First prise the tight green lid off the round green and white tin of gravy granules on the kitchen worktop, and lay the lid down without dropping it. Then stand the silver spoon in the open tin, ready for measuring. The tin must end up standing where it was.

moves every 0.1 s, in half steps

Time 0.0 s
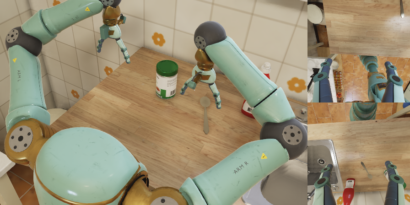C542 R532629397500600500413500550083t500451596i500549597e566614352 L474623433500600500587500450083t500550596i500451597e419609421

R499498496 L499498496
Rt500498499i500502499
R499500498t500491495i500509495
Rt500483489i500517489
Rt500480485i500521485
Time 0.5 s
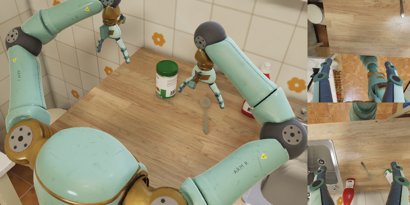C542 R532629397500600500413500550083t500438590i500560591e566614352 L474623433500600500587500451083t500550596i500451597e419609421

Rt500485487i500517486
Ri500510491
hold
hold
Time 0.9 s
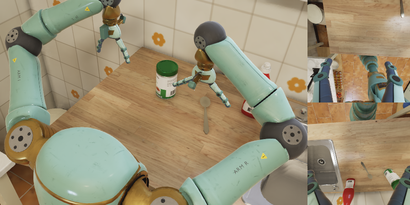C542 R532629397500600500413500550083t500429582i500573580e566614352 L474623433500600500587500451083t500550596i500451597e419609421

hold
Lt500502499i500498499
Lt500509496i500491496
Lt500517489i500483489
Lt500519485i500480485
Lt500515487i500484487
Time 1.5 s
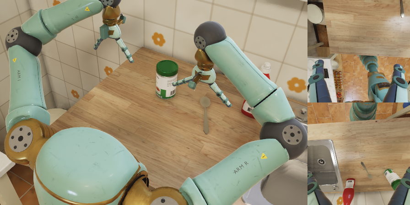C542 R532629397500600500413500550083t500427579i500573580e566614352 L474623433500600500587500451083t500565587i500437589e419609421

hold
hold
hold
Ri500499501 L501500497i500500499
R499502503502506506500t500512510i500488510e501498497 L505502502502500499500t500489509i500511508
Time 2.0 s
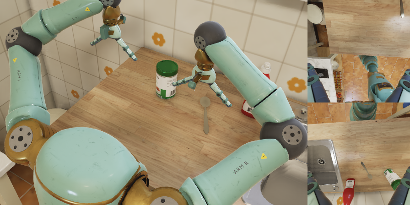C542 R532629397500600500413500550083t500427579i500572581e566614352 L474623433500600500587500451083t500573579i500429582e419609421

R496510512505516513500 L510506509504498499500t500489510e506496500
R493518523506528523500i500488509 L517510518506498498500t500490508e510490499
R493524534507536532500t500505503i500496502 L524514526508498497500t500494504e515490499
R491528541509542537500t500504503i500496503 L527518531509498495500i500503502e517490500
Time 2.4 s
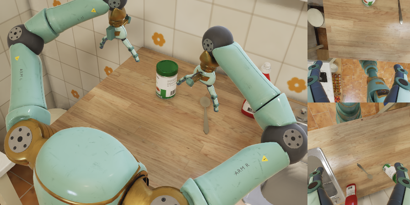C542 R530633403481598506428482567083t500439589i500560590e568617352 L478626438502600504588501452083t500561590i500439589e421607421

R489532542511546538500 L528520533509498495500t500496502i500501501e520496504
R489532542511548538500 L528518533509496495500t500498501i500502502
R488532544510548541500 L530520532509496495500
R488534544510546541500i500499500 L531520534509496497500
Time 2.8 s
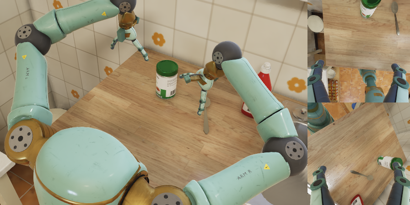C542 R527641414458588524465460585083t500442591i500558592e570626351 L485630446505599511589500454083t500558591i500441591e425607422

R487534542510546541500 L531520534509498497500
R487532542510548541500 L528520533509498495500
R487532542511548538500e504536494 L528520533509496495500
R485534543511546538500e504534492 L528520533509496495500
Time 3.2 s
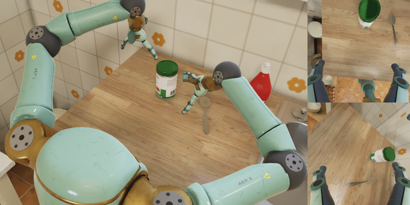C542 R524648424447571547510450586083t500442591i500558591e572635349 L492635454508598517590501456083t500558591i500441591e431609423

R485534543510546541500 L528518533509498497500
R485532543510548541500 L530518532509498497500
R485534543510548541500 L531520534511496494500
R486534545511548538500 L529520535511496494500
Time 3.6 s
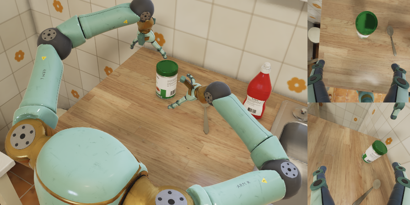C542 R522654433448553567548453574083t500442591i500558591e572642348 L498639461510597523591501458083t500558591i500441591e437611425

R483534544511548538500 L528520533509496495500
R483532542510546541500 L528520533509498495500
R483532544510546541500 L529520535509498497500
R482534546510548541500 L528520533509496497500
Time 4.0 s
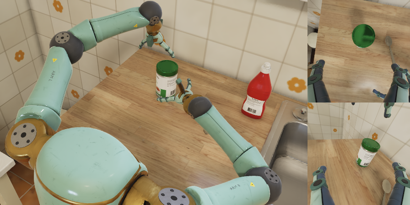C542 R518662445465532588585471544083t500442591i500558591e566656352 L505644470512594531592501460083t500558591i500441591e444614425

R484532546512548540500 L528520533509496495500
R485530541511546538500 L526518531509498495500
R487526536510542535500 L524516528508498497500
R491520529507534525500 L517512519508498497500
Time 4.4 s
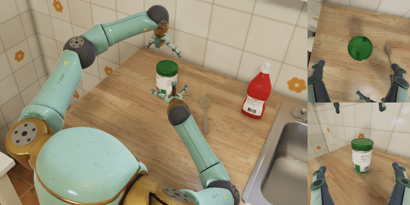C542 R516669454488519597599495513083t500442591i500558591e548678357 L511648477514592536593501463083t500558591i500441591e452617425

R495514516503522516500 L512506511
R496506508503510508500 L505502502
hold
hold
hold
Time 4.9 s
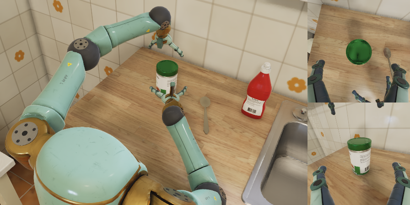C542 R515670456494517598600500506083t500442591i500558591e540682358 L512649479515591538593500463083t500558591i500441591e455618425

R499498496500500500500
hold
L498496494
L497496492
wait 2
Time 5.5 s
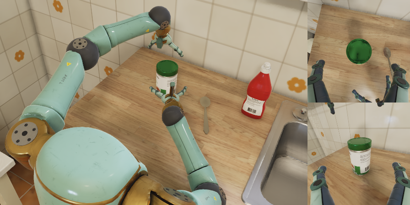C542 R515670456494517598600500506083t500442591i500558591e540682358 L512648478515591538593500463083t500558591i500441591e454618425

hold
R501504510502500499500t500504502i500496502 L499500496
R500514525504500501500t500517507i500476508 L499502498
R500526544506500500500t500508504i500490505 L502506499
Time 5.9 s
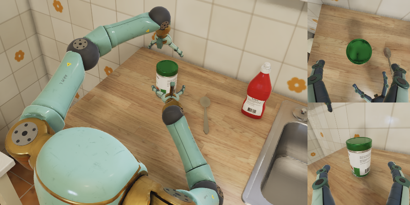C542 R515673460494515599600500506083t500451596i500547596e539682359 L512649478515591538593500463083t500558591i500441591e455618425

R499534559508500499500t500522506i500468506 L502508499501498497500
R499536566508502499500t500496499i500506499 L502508499
R499534566506500500500 L500508500
R497528560 L502508499
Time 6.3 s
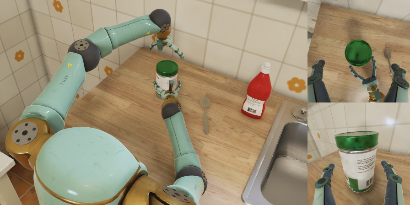C542 R515680475494510599600499506083t500451597i500546598e529679368 L513651479515591538593499463083t500558591i500441591e455619425

R498522549 L502508499
R499516534 L501506497
R498510520 L501504496
R498504507
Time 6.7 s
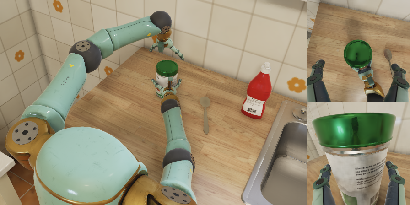C542 R515684482494510599600500506083t500449596i500550596e521671376 L513653480515591538593499463083t500558591i500441591e456620425

hold
hold
Rt500505501i500495501
Rt500507501
Ri500494500
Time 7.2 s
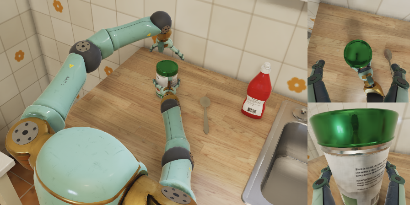C542 R515684483494510599600500506079t500455597i500545597e520670377 L513653480515591538593499464083t500558591i500441591e456620425

Rt500504500i500496500
Rt500503500i500496500
Rt500503500i500496500
Rt500498500i500496500
Rt500508502i500487502
Rt500530500i500458494
Rt500548490i500440473
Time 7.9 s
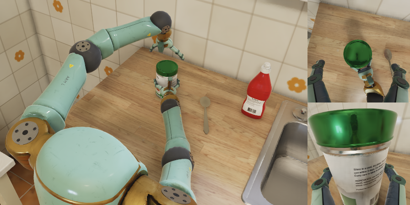C542 R515684483494510599600500506070t500458597i500539597e520670377 L513653480515591538593499463083t500558591i500441591e456620425

Rt500551485i500437464 L499498496
Rt500551483i500438462
Ri500438461
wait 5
L502510499t500497502i500507504
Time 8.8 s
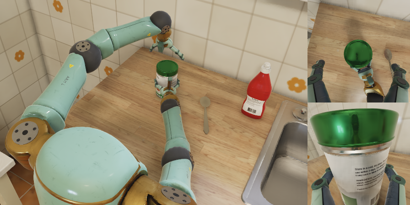C542 R515684483494510599600500506070t500459597i500539597e520670377 L513653480515591538593499463083t500558591i500441591e456620425

L503522503t500482507i500531508
L505540509t500494503i500511505
L506552511499500503500t500477506i500535504
L504554507t500505499i500488497
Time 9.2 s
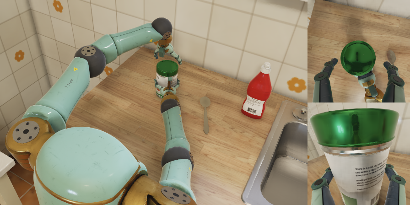C542 R515684483494510599600500506070t500459597i500540597e520670377 L514661482515591538593500464073t500546597i500462599e459625425

L503548503500502500500t500507498
L500534500
L495530498t500500499i500498498
L494528500t500492501
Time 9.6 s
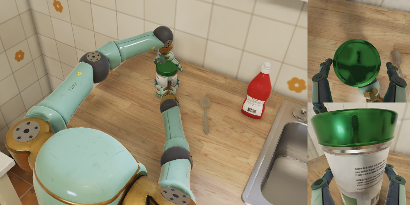C542 R515684483494510599600499506070t500459597i500540597e520670377 L515668483514592538593501463083t500551595i500451596e461629425

Lt500490501
Lt500494501i500503501
Lt500478503i500534502
Lt500459497i500560486
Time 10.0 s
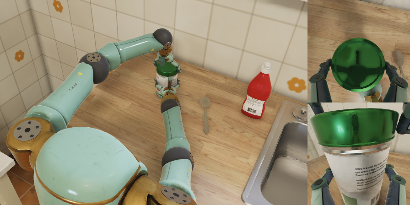C542 R515684483494510599600499506070t500459597i500540597e520670377 L515669484515592537593500463080t500545596i500454596e461629425

Lt500447487i500571467
hold
Li500569465
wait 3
L498498494499500498500
L498496494499500496500
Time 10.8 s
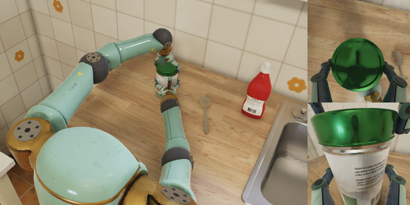C542 R515684483495510599600499506070t500459597i500540597e520670377 L515669484515592537593500463078t500544596i500455597e461629425

L498494494498500494500
L498494494497500491500
L498492494496502489500
L496490495497502491500
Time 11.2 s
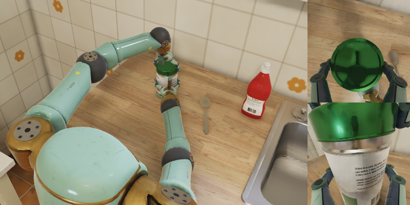C542 R515684483494510599600499506070t500459597i500540597e520670377 L515669484520591536593494464078t500543596i500454596e458629426

L497486497
L500478494501500502500
L500466494503500508500
L500460494506500511500t500451486i500571464
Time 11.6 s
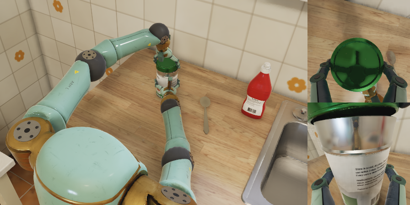C542 R515684483494510599600500506070t500460597i500540597e520670377 L514664484520591535593494463078t500542597i500453596e459627425

L500466494506500511500
L500474494503500508500
L498484494501500504500
hold
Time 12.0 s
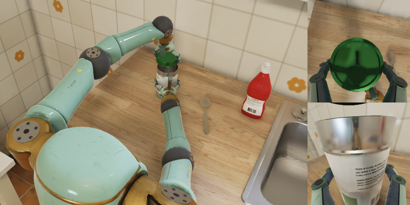C542 R515684483494510599600500506070t500460597i500540597e520670377 L515659484515592537593500463078t500542597i500453596e462624424

L498498494
hold
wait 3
L499500492
hold
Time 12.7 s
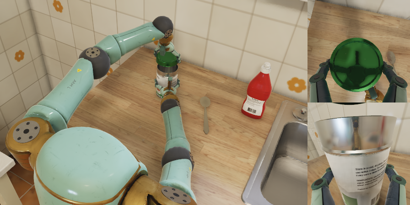C542 R515684483494510599600500506070t500460597i500540597e520670377 L515659483515591538593500463078t500542597i500453596e462624424

Lt500452487i500573463
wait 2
Rt500544488i500438469
Rt500533496i500448486
Rt500514503i500474502
Rt500498502i500501502
Rt500493500i500508499
hold
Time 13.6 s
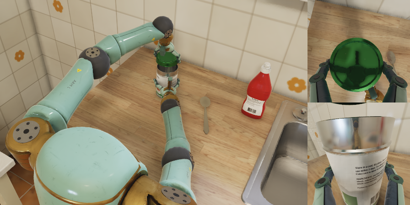C542 R515684483494510599600500506079t500455598i500545598e520670377 L515659483515591538593500463078t500541597i500453596e462624424

Rt500494498i500507498
Ri500503499
hold
R501494491 L491498492
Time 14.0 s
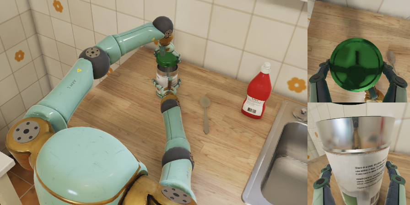C542 R515684483494510599600500506083t500450596i500549596e520670377 L515659483515591537593500463078t500541597i500453596e462624424

R502492480496502501500 L476498491
R502488463492502501500 L454498488t500453488i500573462
R503484446489500499500t500501500e564524463 L432498485500498500500
R506480437483498500500 L414500485
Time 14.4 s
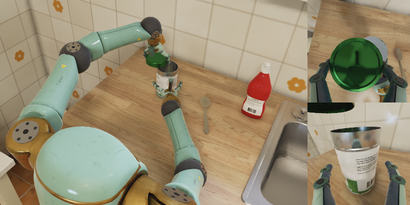C542 R516681475495517598600500505083t500450596i500549596e529675371 L503659482515591538593500464078t500541597i500453596e448623427

R510474431475500500500 L407506483
R519470432468500498500t500508499i500489497 L412522484500498500500
R529470437461500498500t500513495i500487495 L423542486
R537478447457502498500t500512494i500487493 L435560489
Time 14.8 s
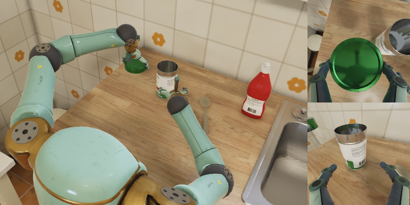C542 R521676461496542591600500505066t500461594i500537594e545672365 L485666479514591538594500465078t500541597i500453596e428625428

R541490459458502500500t500510492i500488490 L444574490500498500500
R542500469462504500500t500513492i500489492 L449584488
R541508473464504500500t500511494i500490495e523466505 L452584489500498500500t500454488i500574461
R542512475464506500500t500508497i500497498 L457578492
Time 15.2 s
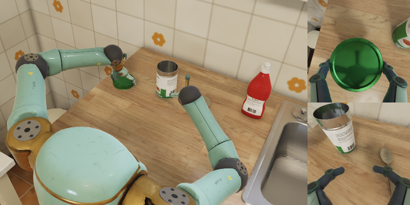C542 R528677455498563577600501502041t500473586i500526585e552664365 L475682478514591538594500466078t500541597i500453596e417632426

R542512475465506502500t500505499i500496500 L468568492
R541512473465506502500i500497500 L478556493
R541512473465506502500 L490542495
R542512475464504500500 L497528497
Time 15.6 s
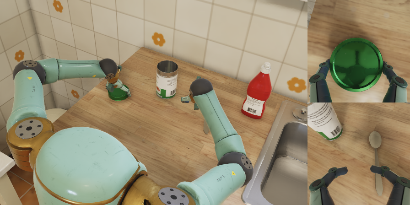C542 R539681449501584555600501497033t500478585i500522585e554660366 L470695477514591538594500466078t500541597i500453596e414637425

R540512476464504500500 L501518497
R538510476466506501500 L501510496t500474499i500558489
R538512476468506500500 Lt500501500i500525503
R531510481475504500500 Lt500502500i500497500
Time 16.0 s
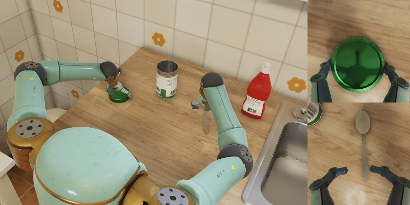C542 R547684445502595533600500493032t500478585i500521585e554655368 L470697477514591538594500466080t500546595i500455597e415638425

R522506484481502500500 L501498497t500502501i500494499
R513502489489502499500 L501498497500498500500t500506500i500487495
Lt500511497i500488494
L501490496t500507497i500495498
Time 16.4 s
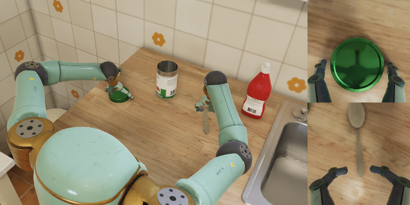C542 R549685443502597526600500492032t500478585i500521585e553653369 L470697477514591538594500467083t500553595i500444593e415638425

L501474497i500501500
L499454496i500504502e501476502
L496432493
L484418484
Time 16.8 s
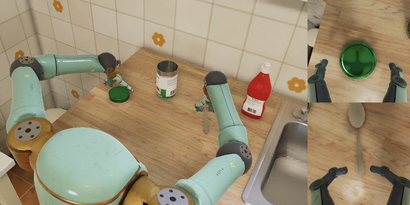C542 R549685443502597526600500492032t500478585i500521585e553654369 L469686476514591538594500467083t500555593i500445594e413634424

L467414471
L453418461
L445424456
L450436460
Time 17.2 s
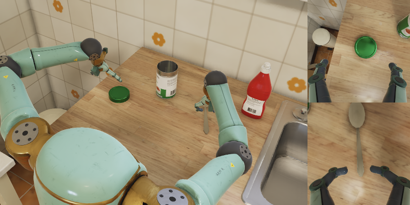C542 R549685443503596526600500492032t500478585i500521585e553654369 L459669468514591538594500467083t500555593i500446594e401629418

L464456468
L480474479
L492488490
hold
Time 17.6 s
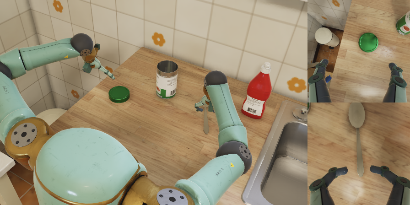C542 R549685443502596526600500492032t500478585i500521585e553654369 L455665465514591538594500467083t500555593i500446594e396629414

hold
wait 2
R500498494 L502498499
R502498493
R502498493 L502496499
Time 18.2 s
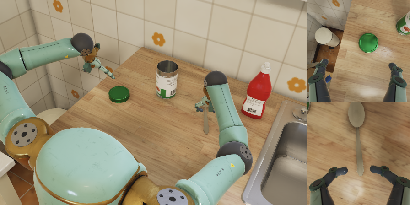C542 R549685443503596526600500492032t500478585i500521585e553654369 L455665466514591538594500467083t500555593i500446594e396629414

hold
hold
hold
R501510497498498501500t500500499i500496498
R502524499494498502500t500507497i500486494
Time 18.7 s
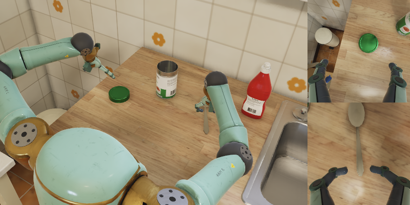C542 R549686443502597526600500493031t500478584i500521585e553654369 L455665466514591538594500467083t500555593i500446594e396629415

R504542499492500501500t500502499i500494498
R504556499492498501500t500509497i500487494e478506516
R504554499492498501500t500497502i500507503
R503542497
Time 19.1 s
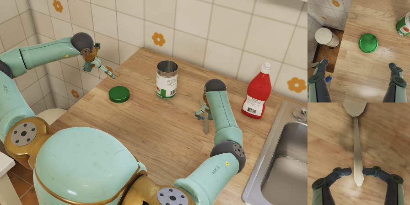C542 R550696443501598519600500494014t500485582i500510581e549656371 L455665466514591538594500467083t500555593i500446594e396628415

R501530496498500501500t500495502
R501516496
R501506496
hold
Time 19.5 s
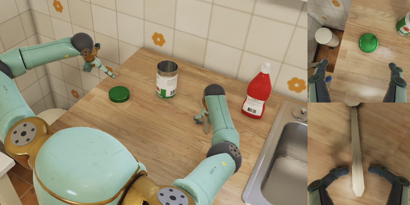C542 R550701443501598519600500494028t500480584i500519584e548657372 L455665466514591538594500467083t500555593i500446594e396628415

hold
Ri500502501
Rt500505501i500496501
R501500496
hold
Rt500502501i500496501
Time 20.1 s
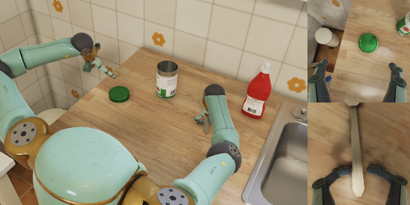C542 R550701443501598518600500494021t500484584i500516584e548657372 L455665466514591538594500467083t500555593i500446594e396628415

Rt500502501i500496501
Ri500496501
Rt500497500i500495500
Ri500495500
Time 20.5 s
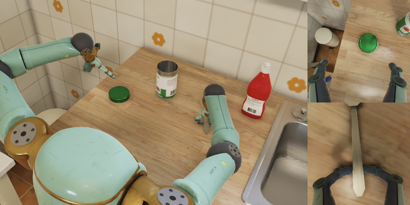C542 R550701443501598518600500494015t500485584i500511584e548657372 L455665466514591538594500467083t500555593i500446594e396628415

Ri500495500
R499498496i500496501
Ri500496501
Ri500496501
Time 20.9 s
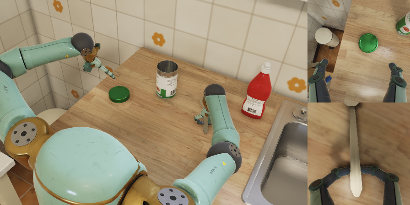C542 R551701443501598518600500494014t500482584i500507584e548657372 L455665466514591538594500467083t500555593i500446594e396628415

R499500496t500504500i500499499
Rt500507498i500496497
Rt500508498i500495496
Rt500505499i500495497
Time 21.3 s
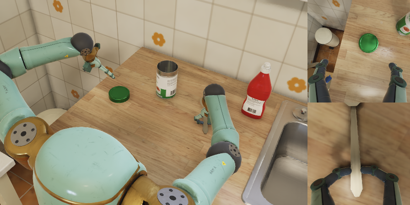C542 R550701443501598518600500494012t500484584i500508584e548657372 L455665466514591538594500467083t500555593i500446594e396628415

Ri500493496
Rt500505498i500492495
R500496494496494501500t500506498i500491495
R500490487492486501500
R499484484489474499500
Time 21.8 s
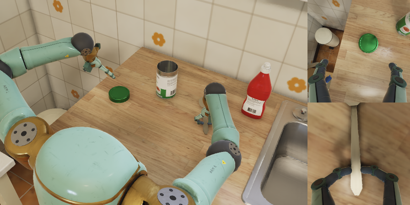C542 R550700442499599514600500501012t500485585i500507584e548656372 L455665466514591538594500467083t500555593i500446594e396628415

R497482480485464499500t500508497i500489494
R495480480482458498500
R498480482484454495500
R498480482484452495500
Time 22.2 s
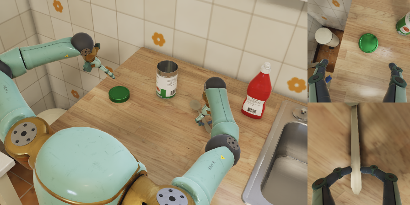C542 R550696439499600503596500528012t500485586i500507585e547653374 L455665466514591538594500467083t500555593i500446594e396628415

R498480482483454493500
R498480482484454491500t500508495
R499480484484454491500
R497480484485454488500
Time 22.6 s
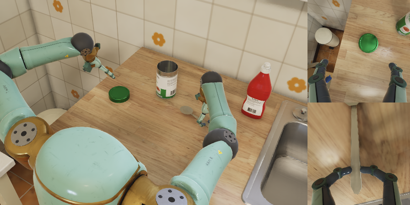C542 R549692436507599490578500563011t500485586i500507585e545650376 L455665466514591538594500467083t500555593i500446594e396628415

R497478484485454486500
R497476484487454486500
R497476486488454483500
R499476485487456481500e504482501
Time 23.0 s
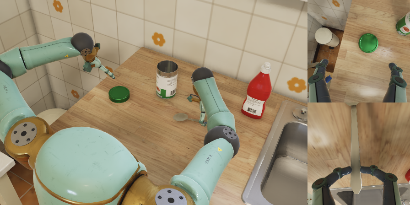C542 R549687434524596486551500586011t500485586i500507585e546648376 L455665466514591538594500467083t500555593i500446594e396628415

R497476486488458479500
R498474488490458478500
R499474490492458475500t500509494i500491495
R499472490495458474500t500507495i500493497
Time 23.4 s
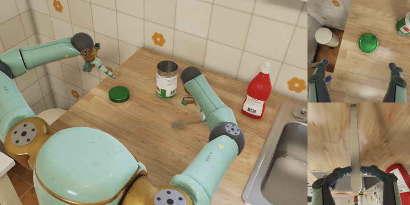C542 R549682432544589490522500598011t500485585i500507585e548644376 L455665466514591538594500467083t500555593i500446594e396628415

R501474489497458473500t500505496i500496498
R501474489497460472500
R499472490498460471500
R497474492502460470500t500503498i500494496
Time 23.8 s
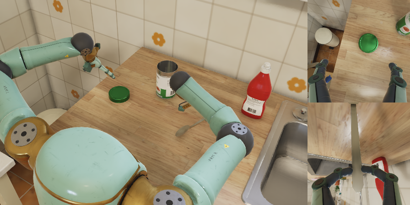C542 R549676431563577506491500600012t500486584i500508586e552641373 L455665466514591538594500467083t500555593i500446594e396628415

R499474492506462468500
R499474492508462468500
R500474494510464467500e518478485
R500478494512464468500e516478486
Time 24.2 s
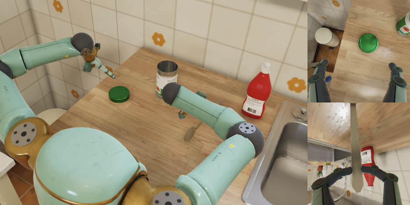C542 R549671430575559530463500593012t500486584i500508586e556638370 L455665466514591538594500467083t500555593i500446594e396629415

R500480494515464470500
R500480494517466469500
R501480496519468468500
R500470500520468472500
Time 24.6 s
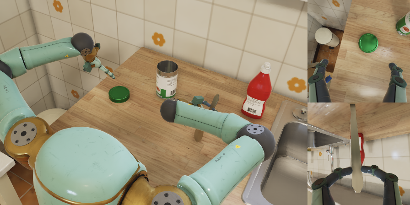C542 R549666430575535555441500581012t500486584i500508586e561634366 L455665466514591538594500467083t500555593i500446594e396628415

R497460503519470476500
R490444514517474481500
R480434528514478485500
R471430544511482490500e481466517
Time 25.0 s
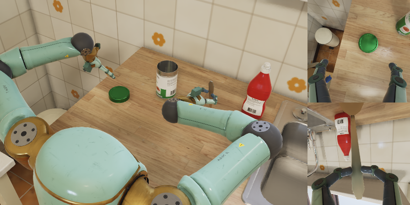C542 R546654436567518572427500568011t500486584i500508586e562629363 L455665466514591538594500467083t500555593i500446594e396628415

R463428553508484493500e472464524
R461428558507484496500e465468529
R461430558509484495500 L501498496
R463430557509484495500
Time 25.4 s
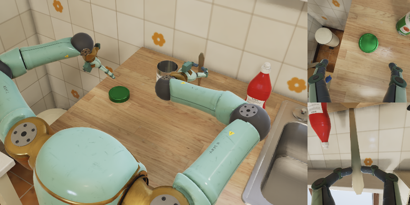C542 R537638449559511580419499559011t500486584i500508586e555622369 L455665466514591538594500467083t500555593i500446594e396629415

R463434557506484494500
R458444561507482496500
R454458564505480496500t500503500i500493496
R453474571503478497500e445500536
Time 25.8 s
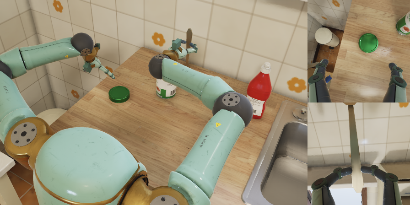C542 R527628464547506588412500547012t500485585i500507585e547619375 L455665466514591538594500467083t500555593i500446594e396629415

R451490574502476499500e442508535
R451498572500476500500t500504498e436518537
R456500568500478500500t500505497i500493496e433522534
R464500550502482499500i500494496
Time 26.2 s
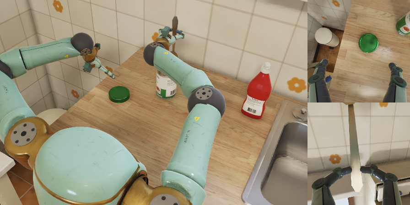C542 R517628480532506595405500532011t500485586i500507585e533622382 L455665466514591538594500467083t500555593i500446594e396628415

R477500531503488501500i500495497
R491498511500494500500
R498498501t500504497
hold
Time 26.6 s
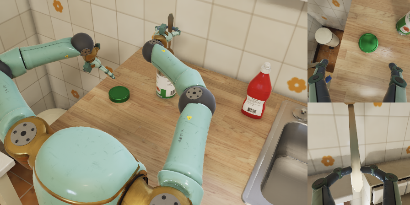C542 R514628484528506596404500528012t500485585i500507585e528623384 L455665466514591538594500467083t500555593i500446594e396628415

hold
R502508493
R500520494
R501538496
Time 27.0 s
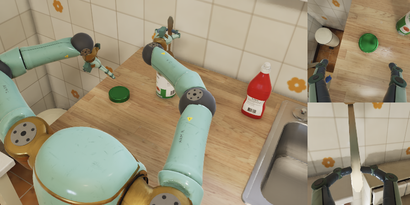C542 R514631484528506596404500528012t500485585i500507585e529625384 L455665466514591538594500467083t500555593i500446594e396628415

R501554496
R501570496
R502578495
R500580494
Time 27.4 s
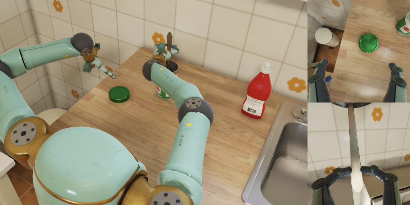C542 R514647484528506596404500528012t500485585i500507585e529633385 L455665466514591538594500467083t500555593i500446594e396628415

R500578494e484544503
R501570496
R501556496
R501540496
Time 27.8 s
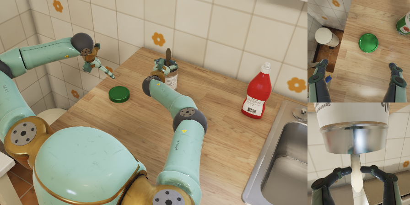C542 R514661483528506596404500528012t500485585i500507585e526642385 L455665466514591538594500467083t500555593i500446594e396628415

R500526494
R498516488
R498508482
R497504478t500505497i500494496
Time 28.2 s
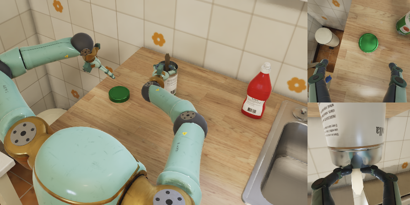C542 R513665481528506596404500528011t500485584i500507585e527644385 L455665466514591538594500467083t500555593i500446594e396628415

R495502474t500504498i500495497
R496500476
R498498482
hold
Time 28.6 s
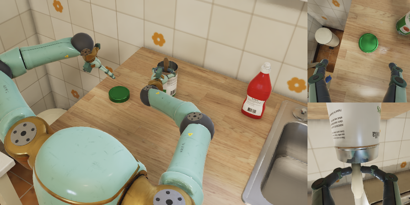C542 R513665478528506596404500528011t500485584i500507585e531644384 L455665466514591538594500467083t500555593i500446594e396628415

hold
hold
R501498496t500502499i500497498
Rt500499500i500499500
Rt500498500i500502500
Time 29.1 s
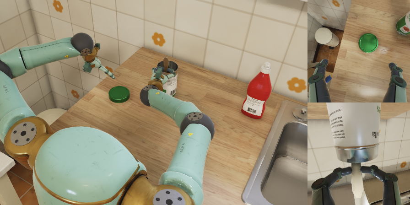C542 R513665478528506596404500528011t500485584i500507585e531644384 L455665466514591538594500467083t500555593i500446594e396628415

Rt500495500i500505500
Rt500490500i500514500
Rt500493501i500514500
Rt500497501
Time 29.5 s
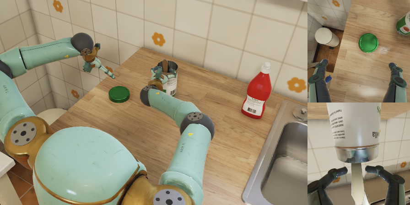C542 R513665478528506596404500528029t500477585i500517585e531644384 L455665466514591538594500467083t500555593i500446594e396628415

Rt500501500
Rt500501499
hold
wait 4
R499496492
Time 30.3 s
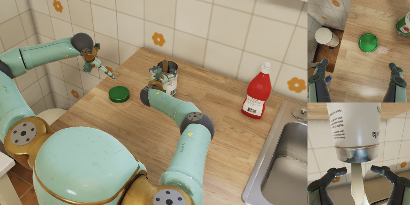C542 R513665478528506596404500528034t500477584i500522585e531644384 L455665466514591538594500467083t500555593i500446594e396628415

R496496482
R493494468e519488493
R488490453
R486482441
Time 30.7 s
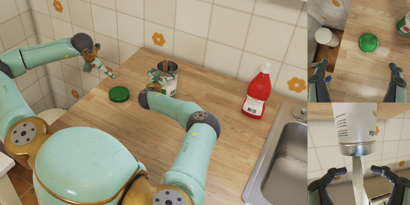C542 R511664472528506596404500528034t500477584i500522585e535642382 L455665466514591538594500467083t500555593i500446594e396628415

R484470434
R482460434
R483454438e524468490
R486456448
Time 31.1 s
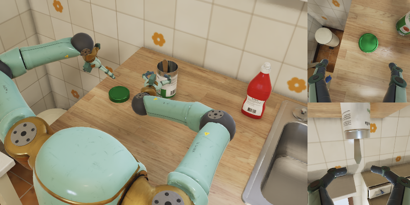C542 R507657459528506596404500528034t500477584i500522585e543636380 L455665466514591538594500467083t500555593i500446594e396628415

R490464463
R495478479
R499490490
hold
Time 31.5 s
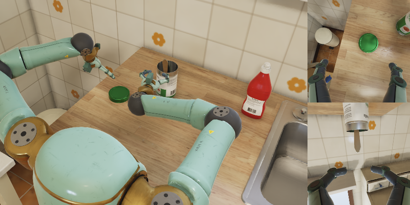C542 R506652454528506596404500528034t500477584i500522585e544633379 L455665466514591538594500467083t500555593i500446594e396628415

hold
hold
hold
hold
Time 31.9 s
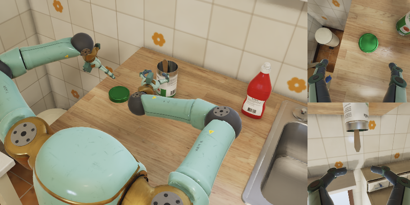C542 R506652454528506596404500528034t500477584i500522585e544633379 L455665466514591538594500467083t500555593i500446594e396628415

hold
hold
hold
hold
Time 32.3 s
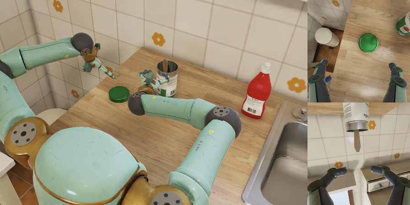C542 R506652454528506596404500528034t500477584i500522585e544633379 L455665466514591538594500467083t500555593i500446594e396628415

done
